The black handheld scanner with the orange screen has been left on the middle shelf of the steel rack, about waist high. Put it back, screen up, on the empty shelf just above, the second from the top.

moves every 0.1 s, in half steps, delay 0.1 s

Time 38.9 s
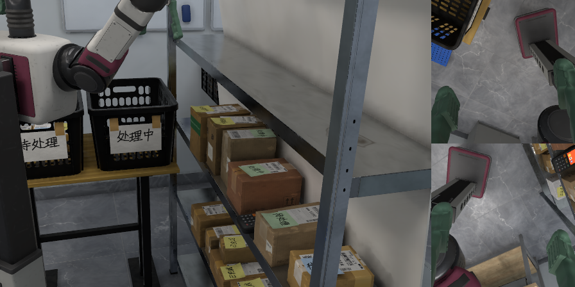C522 R468547562500600500587500451100e469515506 L344547643500600500587500451100e299505605

hold
R503502501
R510512501496506497500
R524526503493514492500
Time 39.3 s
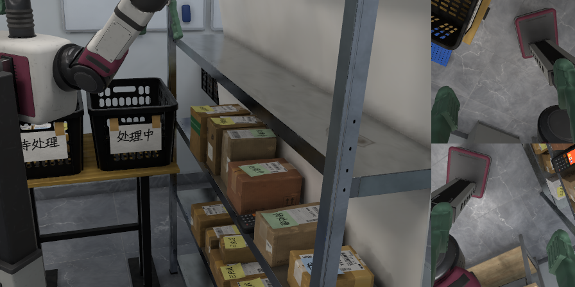C522 R469547562500600500587500451100e470515506 L344547643500600500587500451100e299505605

R540544503490520490500
R556562501487526484500
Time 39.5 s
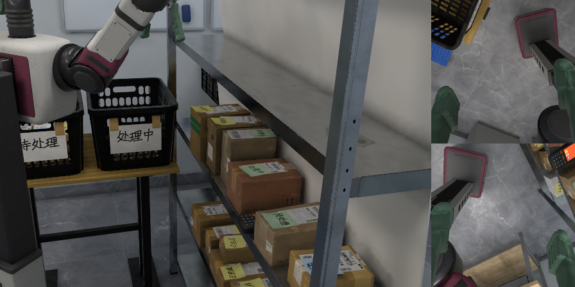C522 R471550562503600497585496447100e470515507 L344547643500600500587500451100e299505605

R570578498486532478500
R578590493484534472500
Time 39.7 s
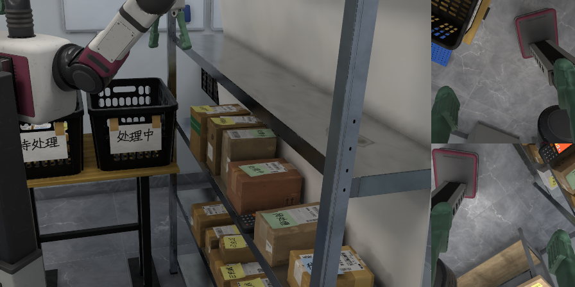C522 R477557562507599492579489439100e474516509 L344547643500600500587500451100e299505605

R584600486485534469500
R584608479487534464500
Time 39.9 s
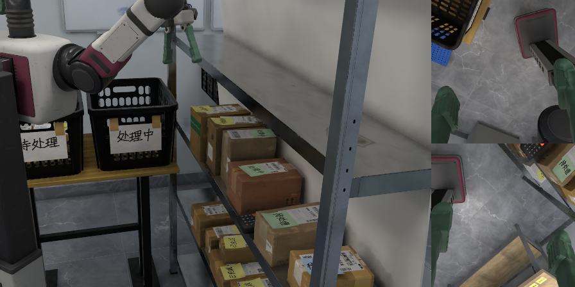C522 R485567562516597484568478431100e478519511 L344547643500600500587500451100e299505605

R581612473492530461500
R574614468498524460500
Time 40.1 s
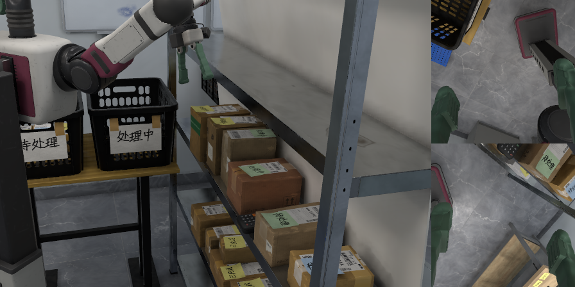C522 R495579559525594476555466424100e482523513 L344547643500600500587500451100e299505605

R564614467505520459500e537556498
R553610468511516462500e527554494
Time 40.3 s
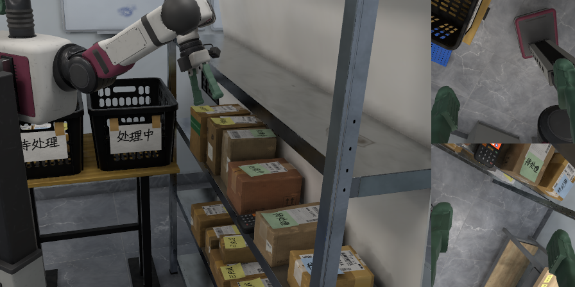C522 R503592556536589472542457420100e486529514 L344547643500600500587500451100e299505605

R540604469516512466500e524556485
R526596472523508471500e515556485
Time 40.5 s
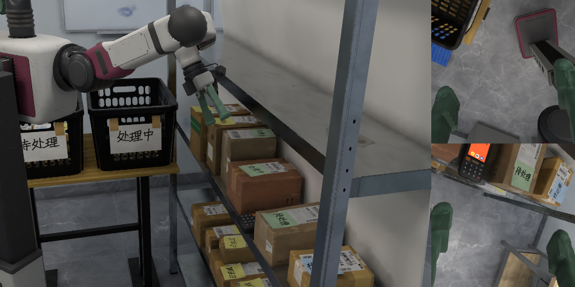C522 R510605552547584472530455416100e489535513 L344547643500600500587500451100e299505605

R511586478526506477500e509548475
R498576480527504483500e503546476
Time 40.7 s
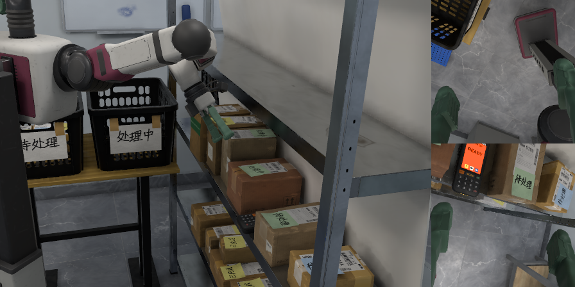C522 R513616549555580477522459411100e491541511 L344547643500600500587500451100e299505605

R490566485527502487500e499538473
R486552487526502493500e495530475
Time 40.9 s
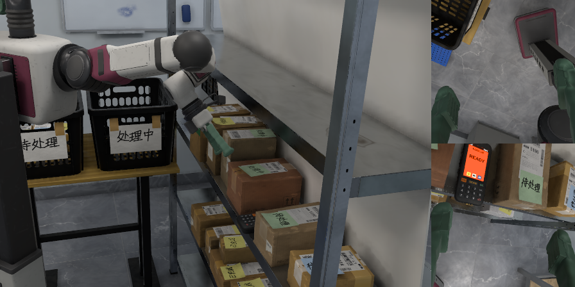C522 R513625546560578484518467407100e492547508 L344547643500600500587500451100e299505605

R483540491523502496500e495522478
R484530493520502498500e496516484
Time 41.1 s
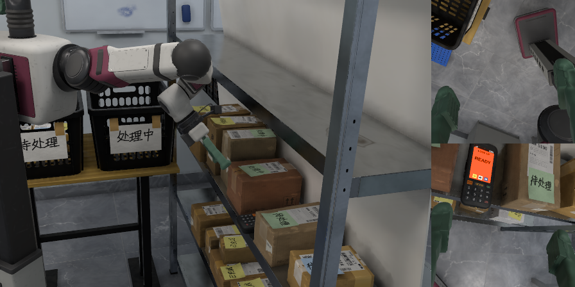C522 R512631545563577491516476404100e491551505 L344547643500600500587500451100e299505605

R488522495513502499500e496512489
R493510499
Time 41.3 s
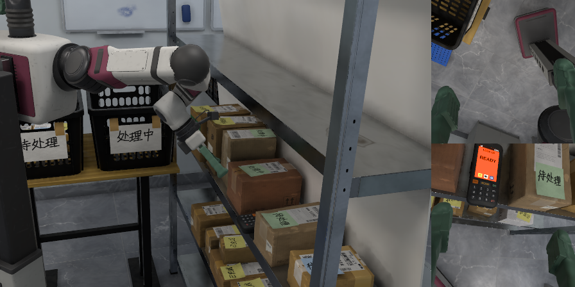C522 R510634544564577497515484403100e491553503 L344547643500600500587500451100e299505605

R496504500503500501500
hold
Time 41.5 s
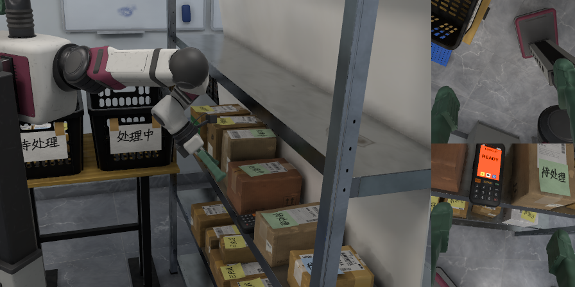C522 R509636544564577499515486402100e490554502 L344547643500600500587500451100e299505605

hold
hold
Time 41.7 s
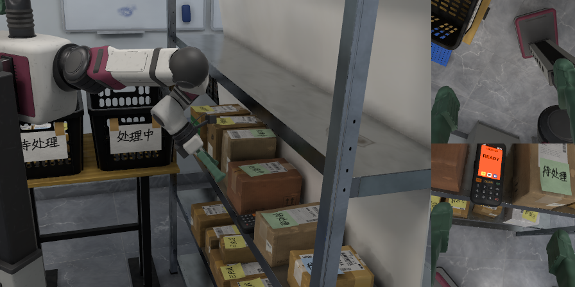C522 R509636544564577499515487402100e490553502 L344547643500600500587500451100e299505605

R507520501501498502486
R514544501505494504500
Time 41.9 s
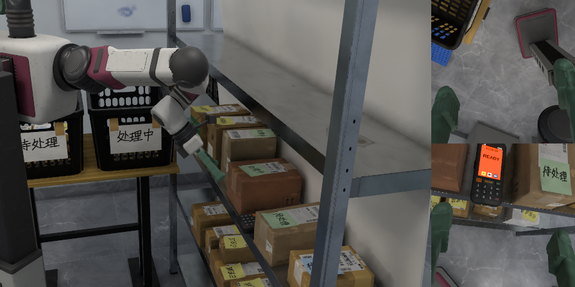C522 R509636544564577499515487402100e490553502 L344547643500600500587500451100e299505605

R528558505511490508500
R542564509515486510500
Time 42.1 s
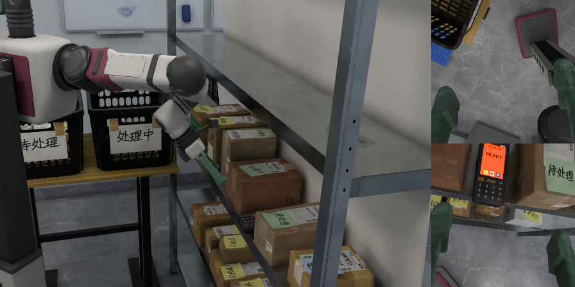C522 R511641544563578502517489402100e489559499 L344547643500600500587500451100e299505605

R547564511513488511500
R551558513509492509500
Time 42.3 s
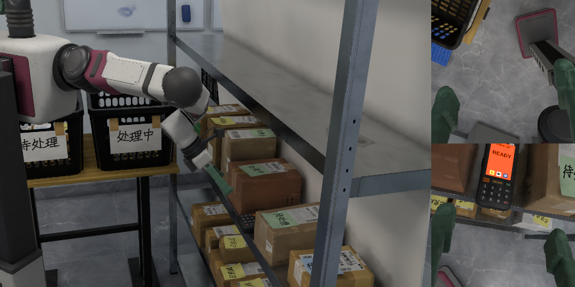C522 R515648545559580509522494403090e487564495 L344547643500600500587500451100e299505605

R552552515506494506500
R552548515503498505500
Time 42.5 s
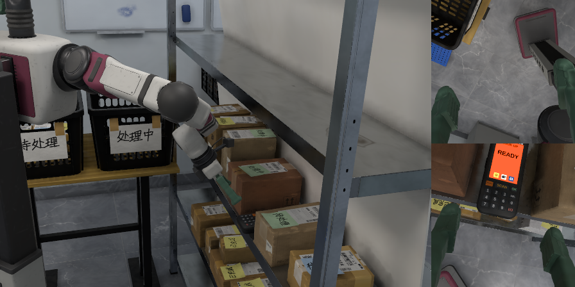C522 R521654546556582513525498403086e484572492 L344547643500600500587500451100e299505605

R552548515500500504500
R552548515499500503500
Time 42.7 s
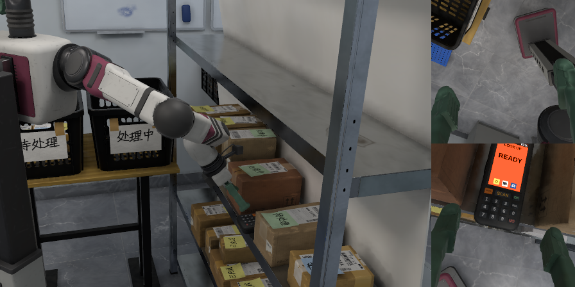C522 R527660548554583515526500404086e482581492 L344547643500600500587500451100e299505605

R552548515
R549548514501500502500
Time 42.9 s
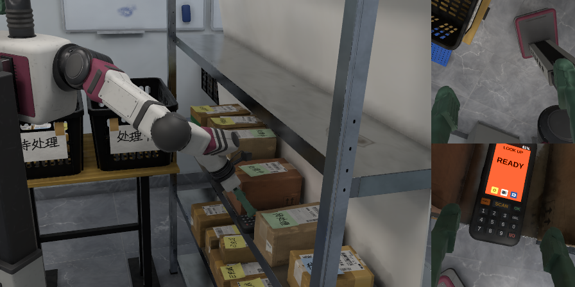C522 R532666549553584514526500404086e481590494 L344547643500600500587500451100e299505605

R542540513
R534532511
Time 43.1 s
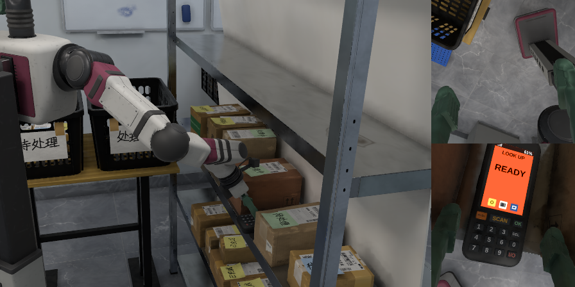C522 R538671551552584514526500404086e480597498 L344547643500600500587500451100e299505605

R524524507
R517518506
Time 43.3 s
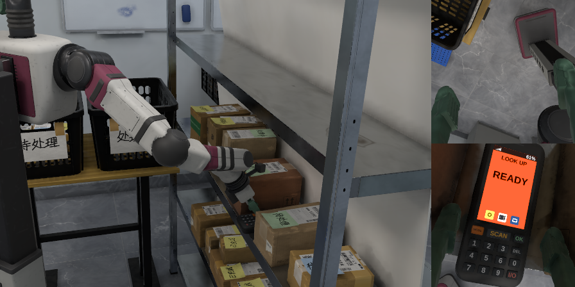C522 R542675552552584514526500404086e480601502 L344547643500600500587500451100e299505605

R514514504
R511512503
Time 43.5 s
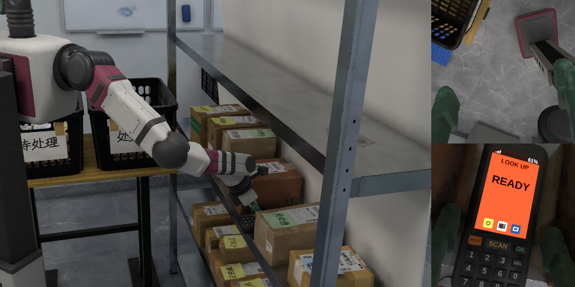C522 R544677553552584514526500404086e480603505 L344547643500600500587500451100e299505605

hold
R501500502
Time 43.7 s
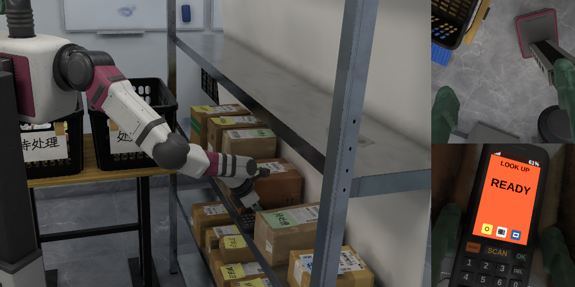C522 R545679553552584515526500404086e480605506 L344547643500600500587500451100e299505605

R501498502
hold
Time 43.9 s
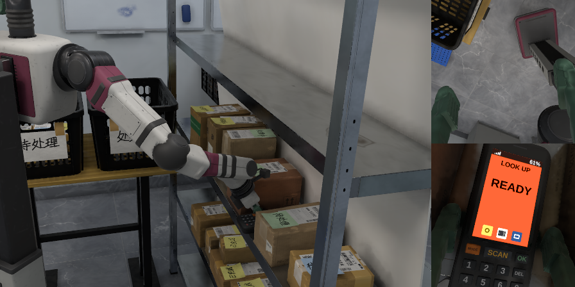C522 R545679553552584515526500404086e480605506 L344547643500600500587500451100e299505605

R500500500500500500460
R500500500500500500460
R500500500500500500460
hold
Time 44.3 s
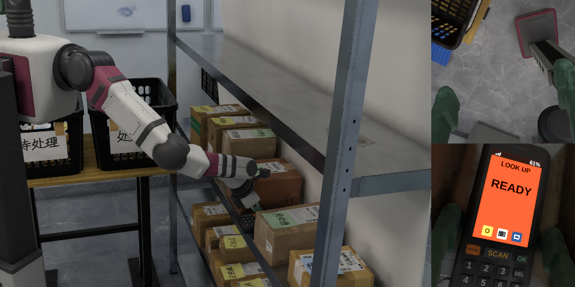C522 R545679553552584515526500404086e480605506 L344547643500600500587500451100e299505605

hold
R500500500500500500460
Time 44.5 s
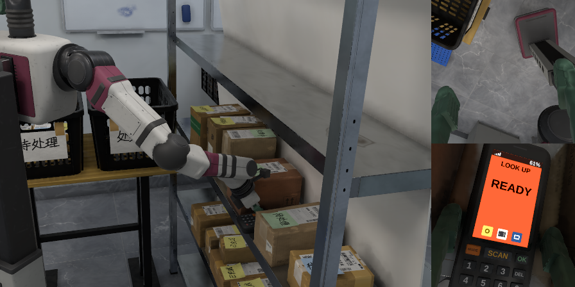C522 R545679553552584515526500404082e480605506 L344547643500600500587500451100e299505605

R500500500500500500460
R500500500500500500490
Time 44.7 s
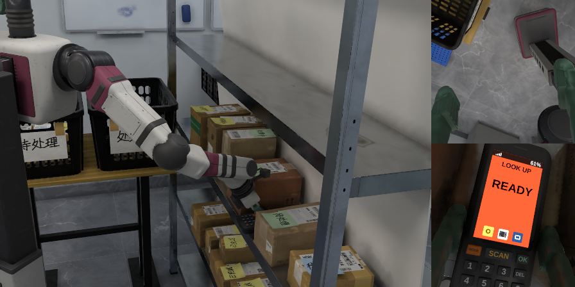C522 R545679553552584515526500404075e480605506 L344547643500600500587500451100e299505605

R500500500500500500490
R500500500500500500490
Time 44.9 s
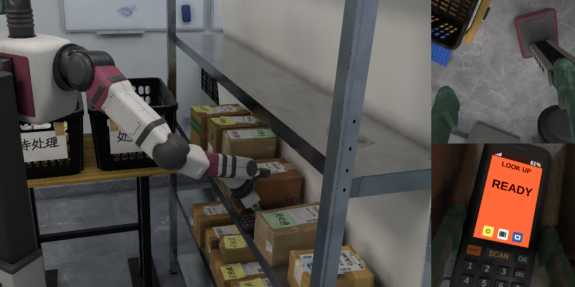C522 R545679553552584515526500404075e480605506 L344547643500600500587500451100e299505605

R500496500
R500482500
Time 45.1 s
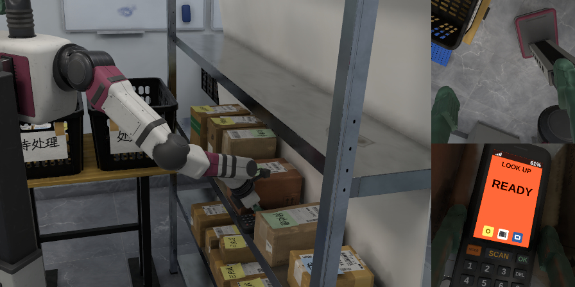C522 R545679553552584515526500404075e480605506 L344547643500600500587500451100e299505605

R497464499
R485448497498498497500
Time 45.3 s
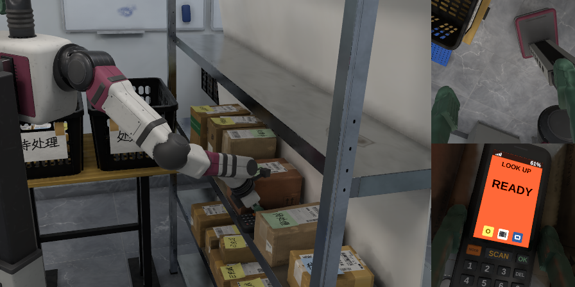C522 R545678553552584515526500403075e480604506 L344547643500600500587500451100e299505605

R469436494497496495500
R455426488496498493500
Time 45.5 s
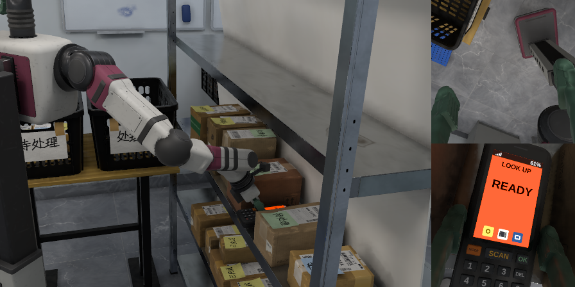C522 R544672553553583514527499404075e481600503 L345547643500600500587500451100e299505605

R445418483493500495500
R445414483488502495500
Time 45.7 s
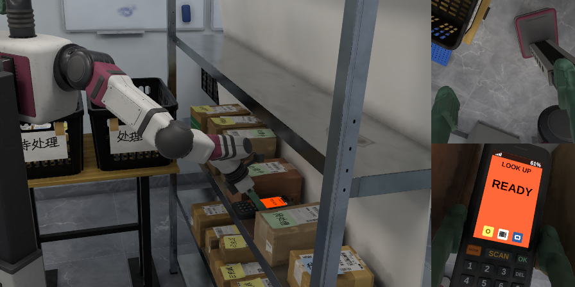C522 R539664552555582514527497404075e482592498 L345547643500600500587500451100e300505605

R448412485484504495500
R450410493484508495500
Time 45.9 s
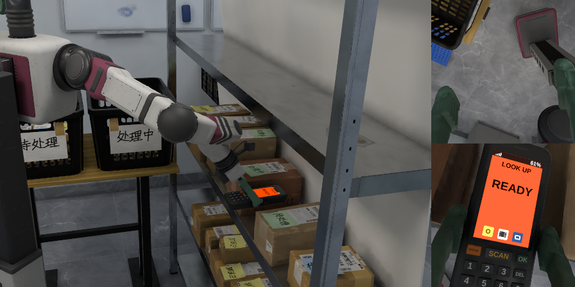C522 R533655550557581510527493404075e485579495 L344547643500600500587500451100e300505605

R450408500483512498500
R444412510487514501500
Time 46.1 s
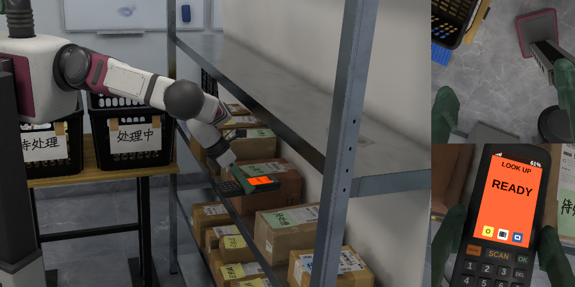C522 R528645549559581504524487404075e489567498 L344547643500600500587500451100e300505605

R438420521492512502500
R431426529497510506500
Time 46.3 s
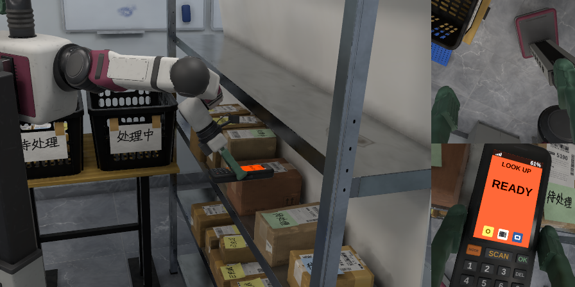C522 R522635550559581496519482404075e491556503 L344547643500600500587500451100e300505605

R426432536500506512500
R426436543503500514500
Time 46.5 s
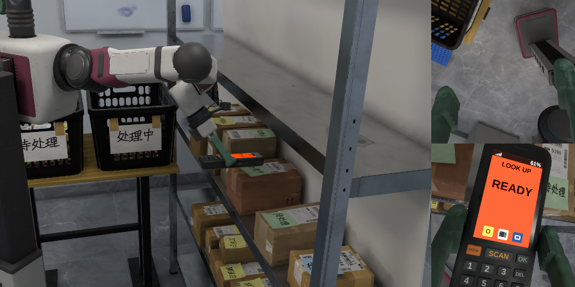C522 R514627553556582493516481403075e492551507 L344547643500600500587500451100e300505605

R427438550509496516500
R431440552511492517500
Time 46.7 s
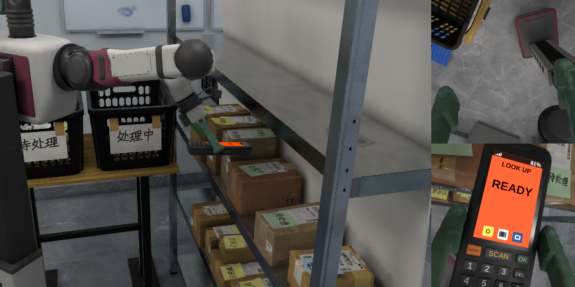C522 R506620557552585493517482403075e493550508 L344547643500600500587500451100e300505605

R433438556512488518500
R439434559514484517500
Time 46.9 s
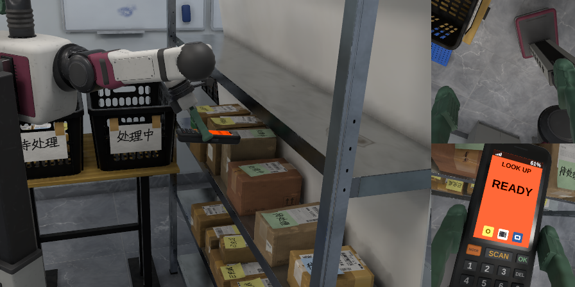C522 R498613563546589498520487403075e494552510 L344547643500600500587500451100e300505605

R447428561517482514500
R455420559520480512500
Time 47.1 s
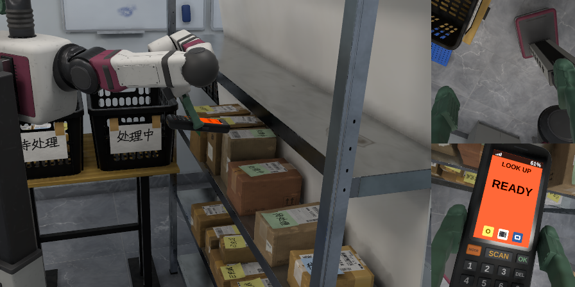C522 R491606569540591505526494404075e496556514 L344547643500600500587500451100e300505605

R464412554521480509500
R481404545520484503500
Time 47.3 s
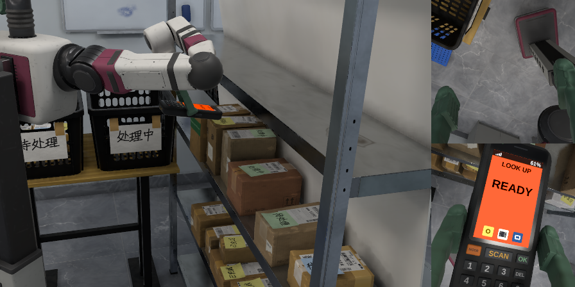C522 R486597575536592514533502406075e498558519 L344547643500600500587500451100e299505605

R499404535517486497500
R514420522512490493500
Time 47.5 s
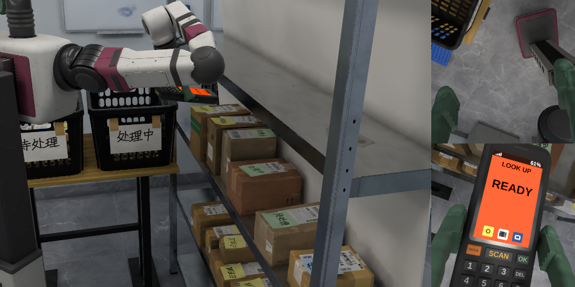C522 R484587580533592523539509408075e499556523 L344547643500600500587500451100e299505605

R522440511507494492500
R518464504
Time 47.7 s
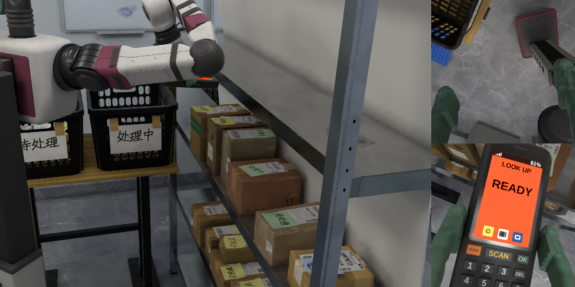C522 R485578583534590528543512410075e499552523 L344547643500600500587500451100e299505605

R510482501503500496500
hold
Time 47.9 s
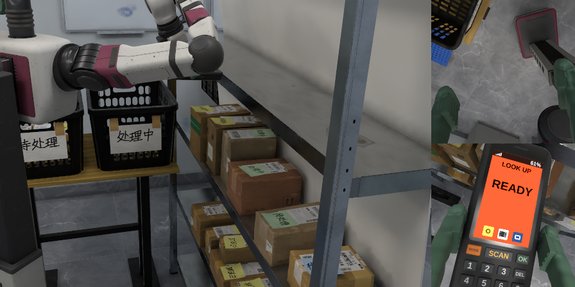C522 R487574583535589530544512411075e499550523 L344547643500600500587500451100e299505605

hold
hold
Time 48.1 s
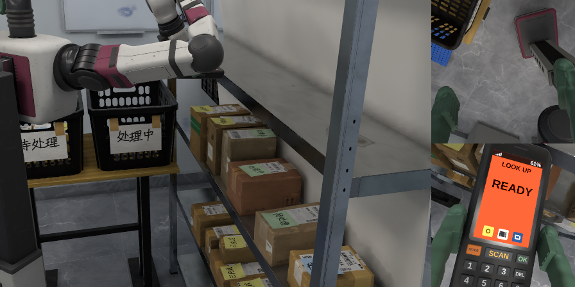C522 R488573583536588530544513411075e498550522 L344547643500600500587500451100e299505605

hold
R525482504502500495500
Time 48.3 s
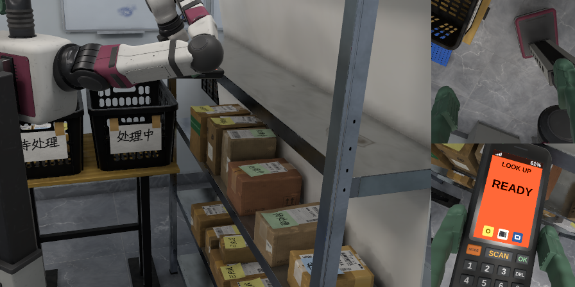C522 R488573583536588530544513411075e498550522 L344547643500600500587500451100e299505605

R553466509501500490500
R579468511499504489500
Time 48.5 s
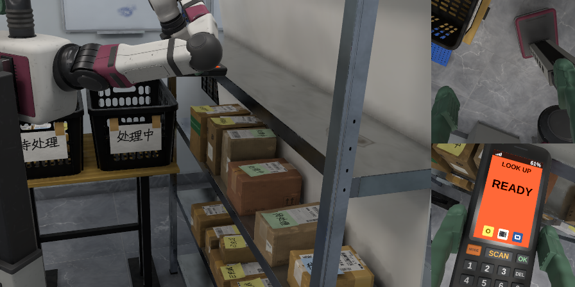C522 R492571584538587531545512411075e498549521 L344547643500600500587500451100e299505605

R598482512498506488500
R610496512496508489500
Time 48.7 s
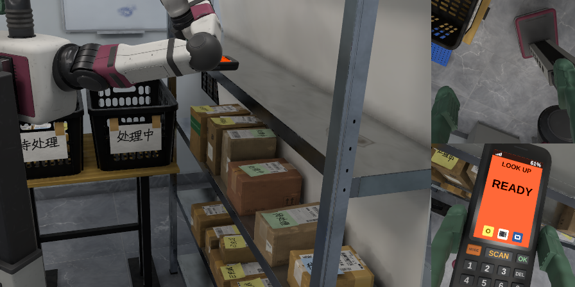C522 R501568586542586529544510411075e498549521 L344547643500600500587500451100e299505605

R611504510495510491500
R609512506493510492500
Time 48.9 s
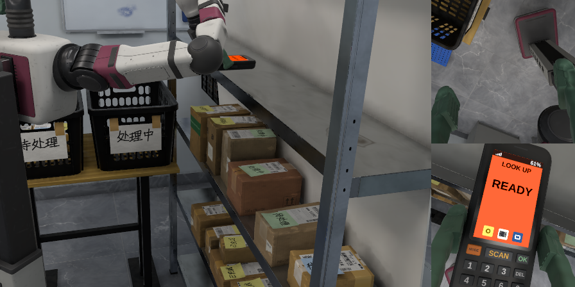C522 R513568587545585527541507409075e498550522 L344547643500600500587500451100e299505605

R607514503493510492500
R597510501496508493500
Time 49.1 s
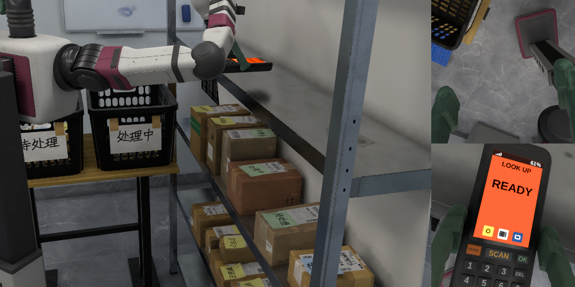C522 R526570588548585523538503408075e500554524 L345547643500600500587500451100e299505605

R582508503497506495500
R558516502497506495500
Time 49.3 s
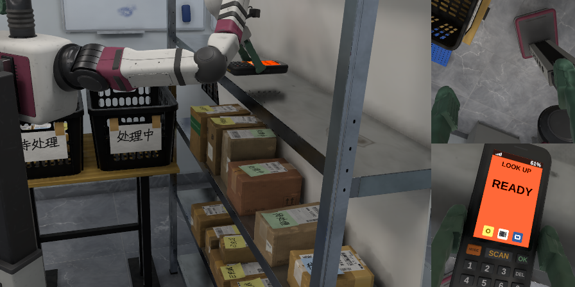C522 R536571588549585520536501407075e501557527 L345547643500600500587500451100e299505605

R536524503
R516524500
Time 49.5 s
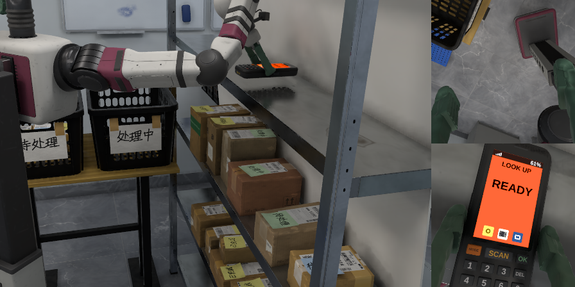C522 R542574588551584518534500406075e501559530 L345547643500600500587500451100e299505605

R503520498
R499514498
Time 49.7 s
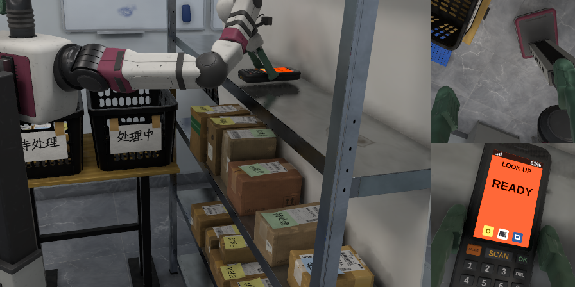C522 R544577588551584518534500406075e501561529 L345547643500600500587500451100e299505605

R497510499
hold
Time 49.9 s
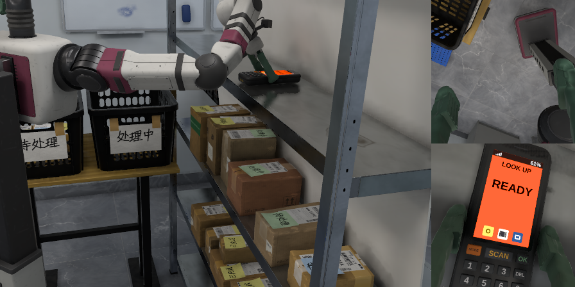C522 R544578588551584518534500406075e501562528 L344547643500600500587500451100e299505605

R498500501
hold
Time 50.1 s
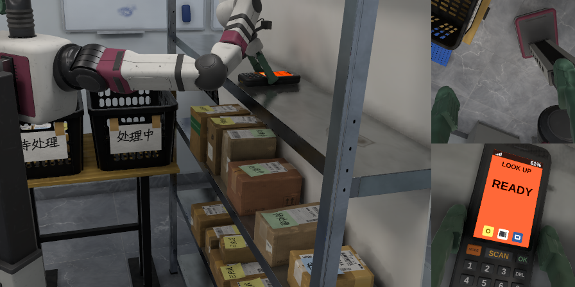C522 R544579588551584518534500406075e501562528 L344547643500600500587500451100e299505605

hold
R498500501500500500517
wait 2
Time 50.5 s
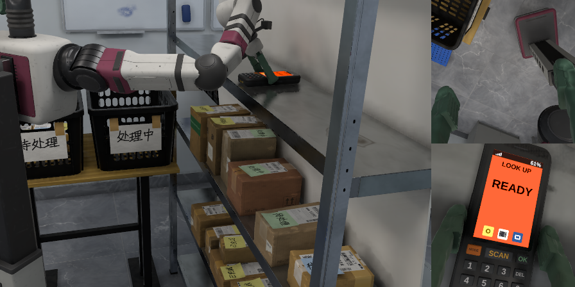C522 R544579588551584518534500406075e501562528 L344547643500600500587500451100e299505605

hold
hold
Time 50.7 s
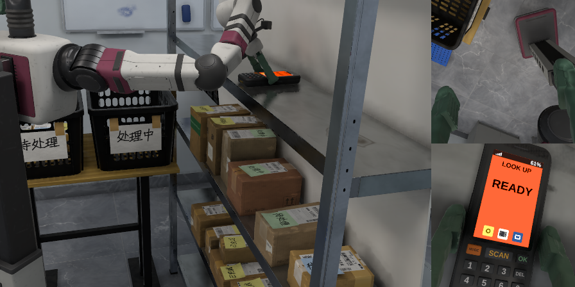C522 R543579588551584518534500406081e501562528 L344547643500600500587500451100e299505605

hold
R496496497
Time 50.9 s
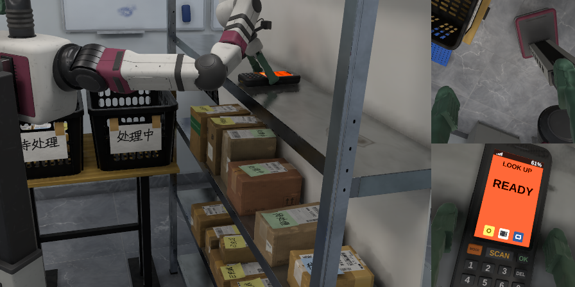C522 R543579588551584518534500406092e501562528 L344547643500600500587500451100e299505605

R482480492
R463462484
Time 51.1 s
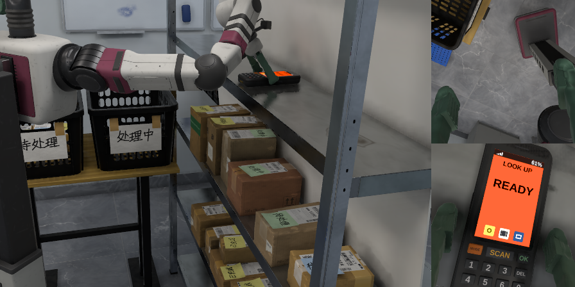C522 R543579588551584518534500406092e501562528 L344547643500600500587500451100e299505605

R440450478
R424446474
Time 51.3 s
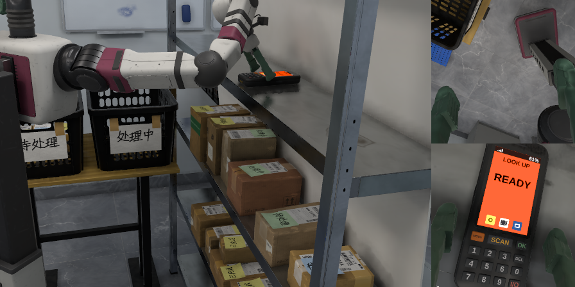C522 R540575587552584518534500406092e501559526 L345547643500600500587500451100e299505605

R415452470498498501500
R413462471
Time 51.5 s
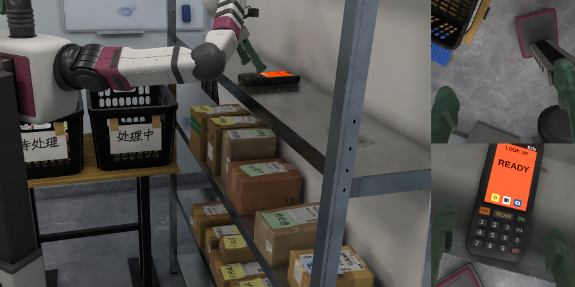C522 R531569584552583519534500406092e499553523 L344547643500600500587500451100e300505605

R421474473498498501500
R436484479
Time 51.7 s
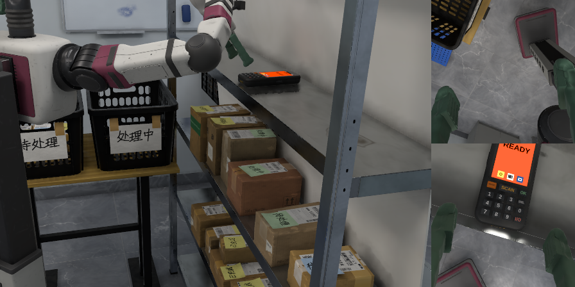C522 R521564581552583518534499406092e497548519 L344547643500600500587500451100e300505605

R464494488
R489498497499500503500
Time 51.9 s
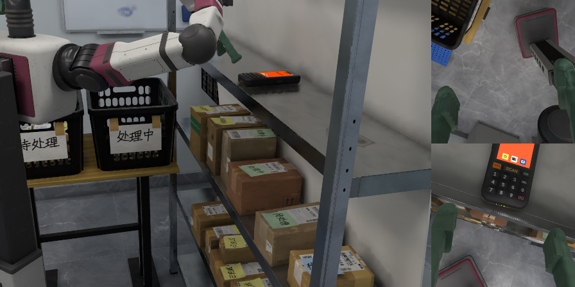C522 R514562578552583518535499406092e494542515 L344547643500600500587500451100e300505605

hold
R504502503498500501500
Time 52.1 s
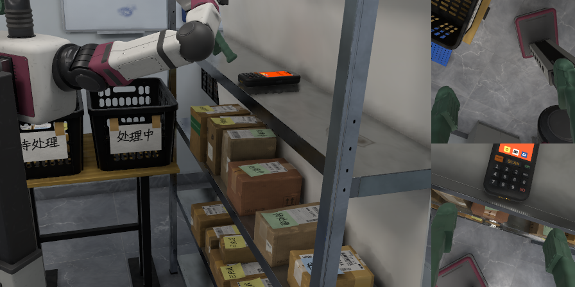C522 R512562577552584518535499406092e494542515 L344547643500600500587500451100e300505605

R503502501
hold
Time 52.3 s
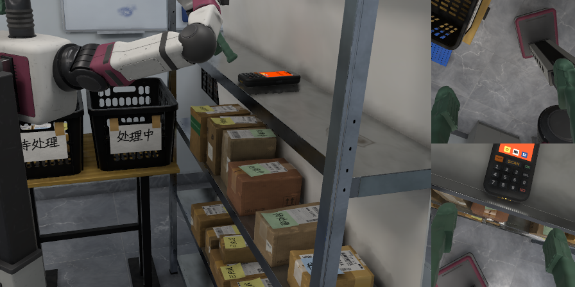C522 R513562578552584518535498406092e495543516 L344547643500600500587500451100e299505605

hold
hold
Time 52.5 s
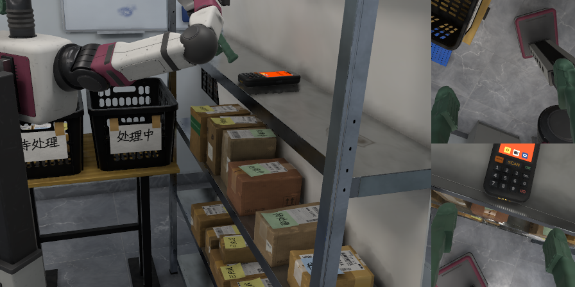C522 R513562578552584518535498406092e495543516 L344547643500600500587500451100e299505605

hold
hold
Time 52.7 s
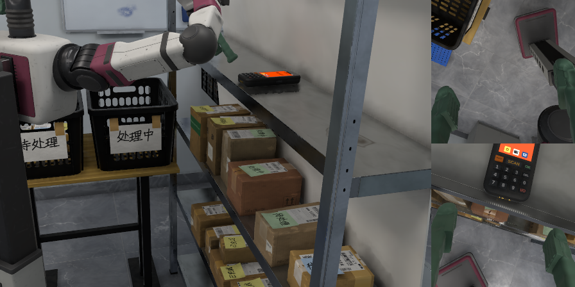C522 R513562578552584518535498406092e495543516 L344547643500600500587500451100e299505605

hold
hold
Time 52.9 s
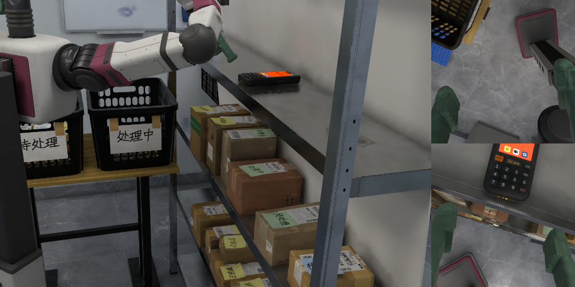C522 R513562578552584518535498406092e495543516 L344547643500600500587500451100e299505605

hold
hold
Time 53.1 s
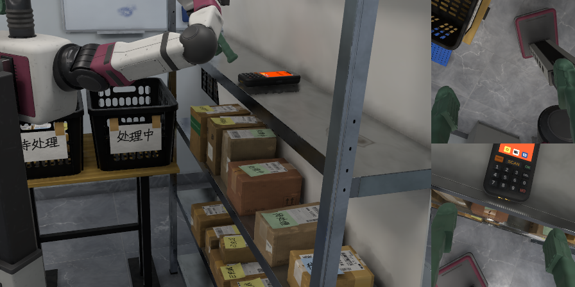C522 R513562578552584517535498406092e495543516 L344547643500600500587500451100e299505605

hold
hold
hold
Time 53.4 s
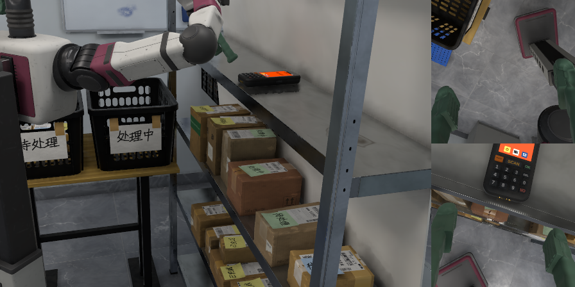C522 R513562578552584518535498406092e495543516 L344547643500600500587500451100e299505605

hold
hold
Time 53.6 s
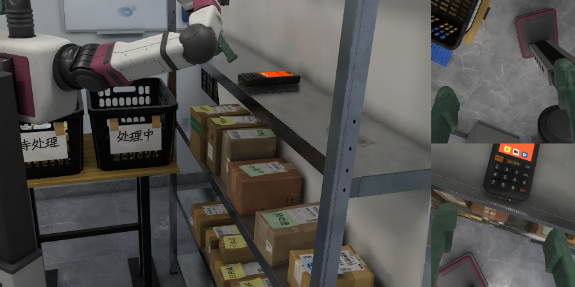C522 R513562578552584518535498406092e495543516 L344547643500600500587500451100e299505605

hold
hold
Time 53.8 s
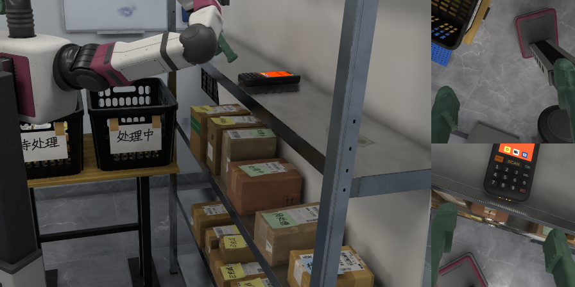C522 R513562578552584518535498406092e495543516 L344547643500600500587500451100e299505605

done
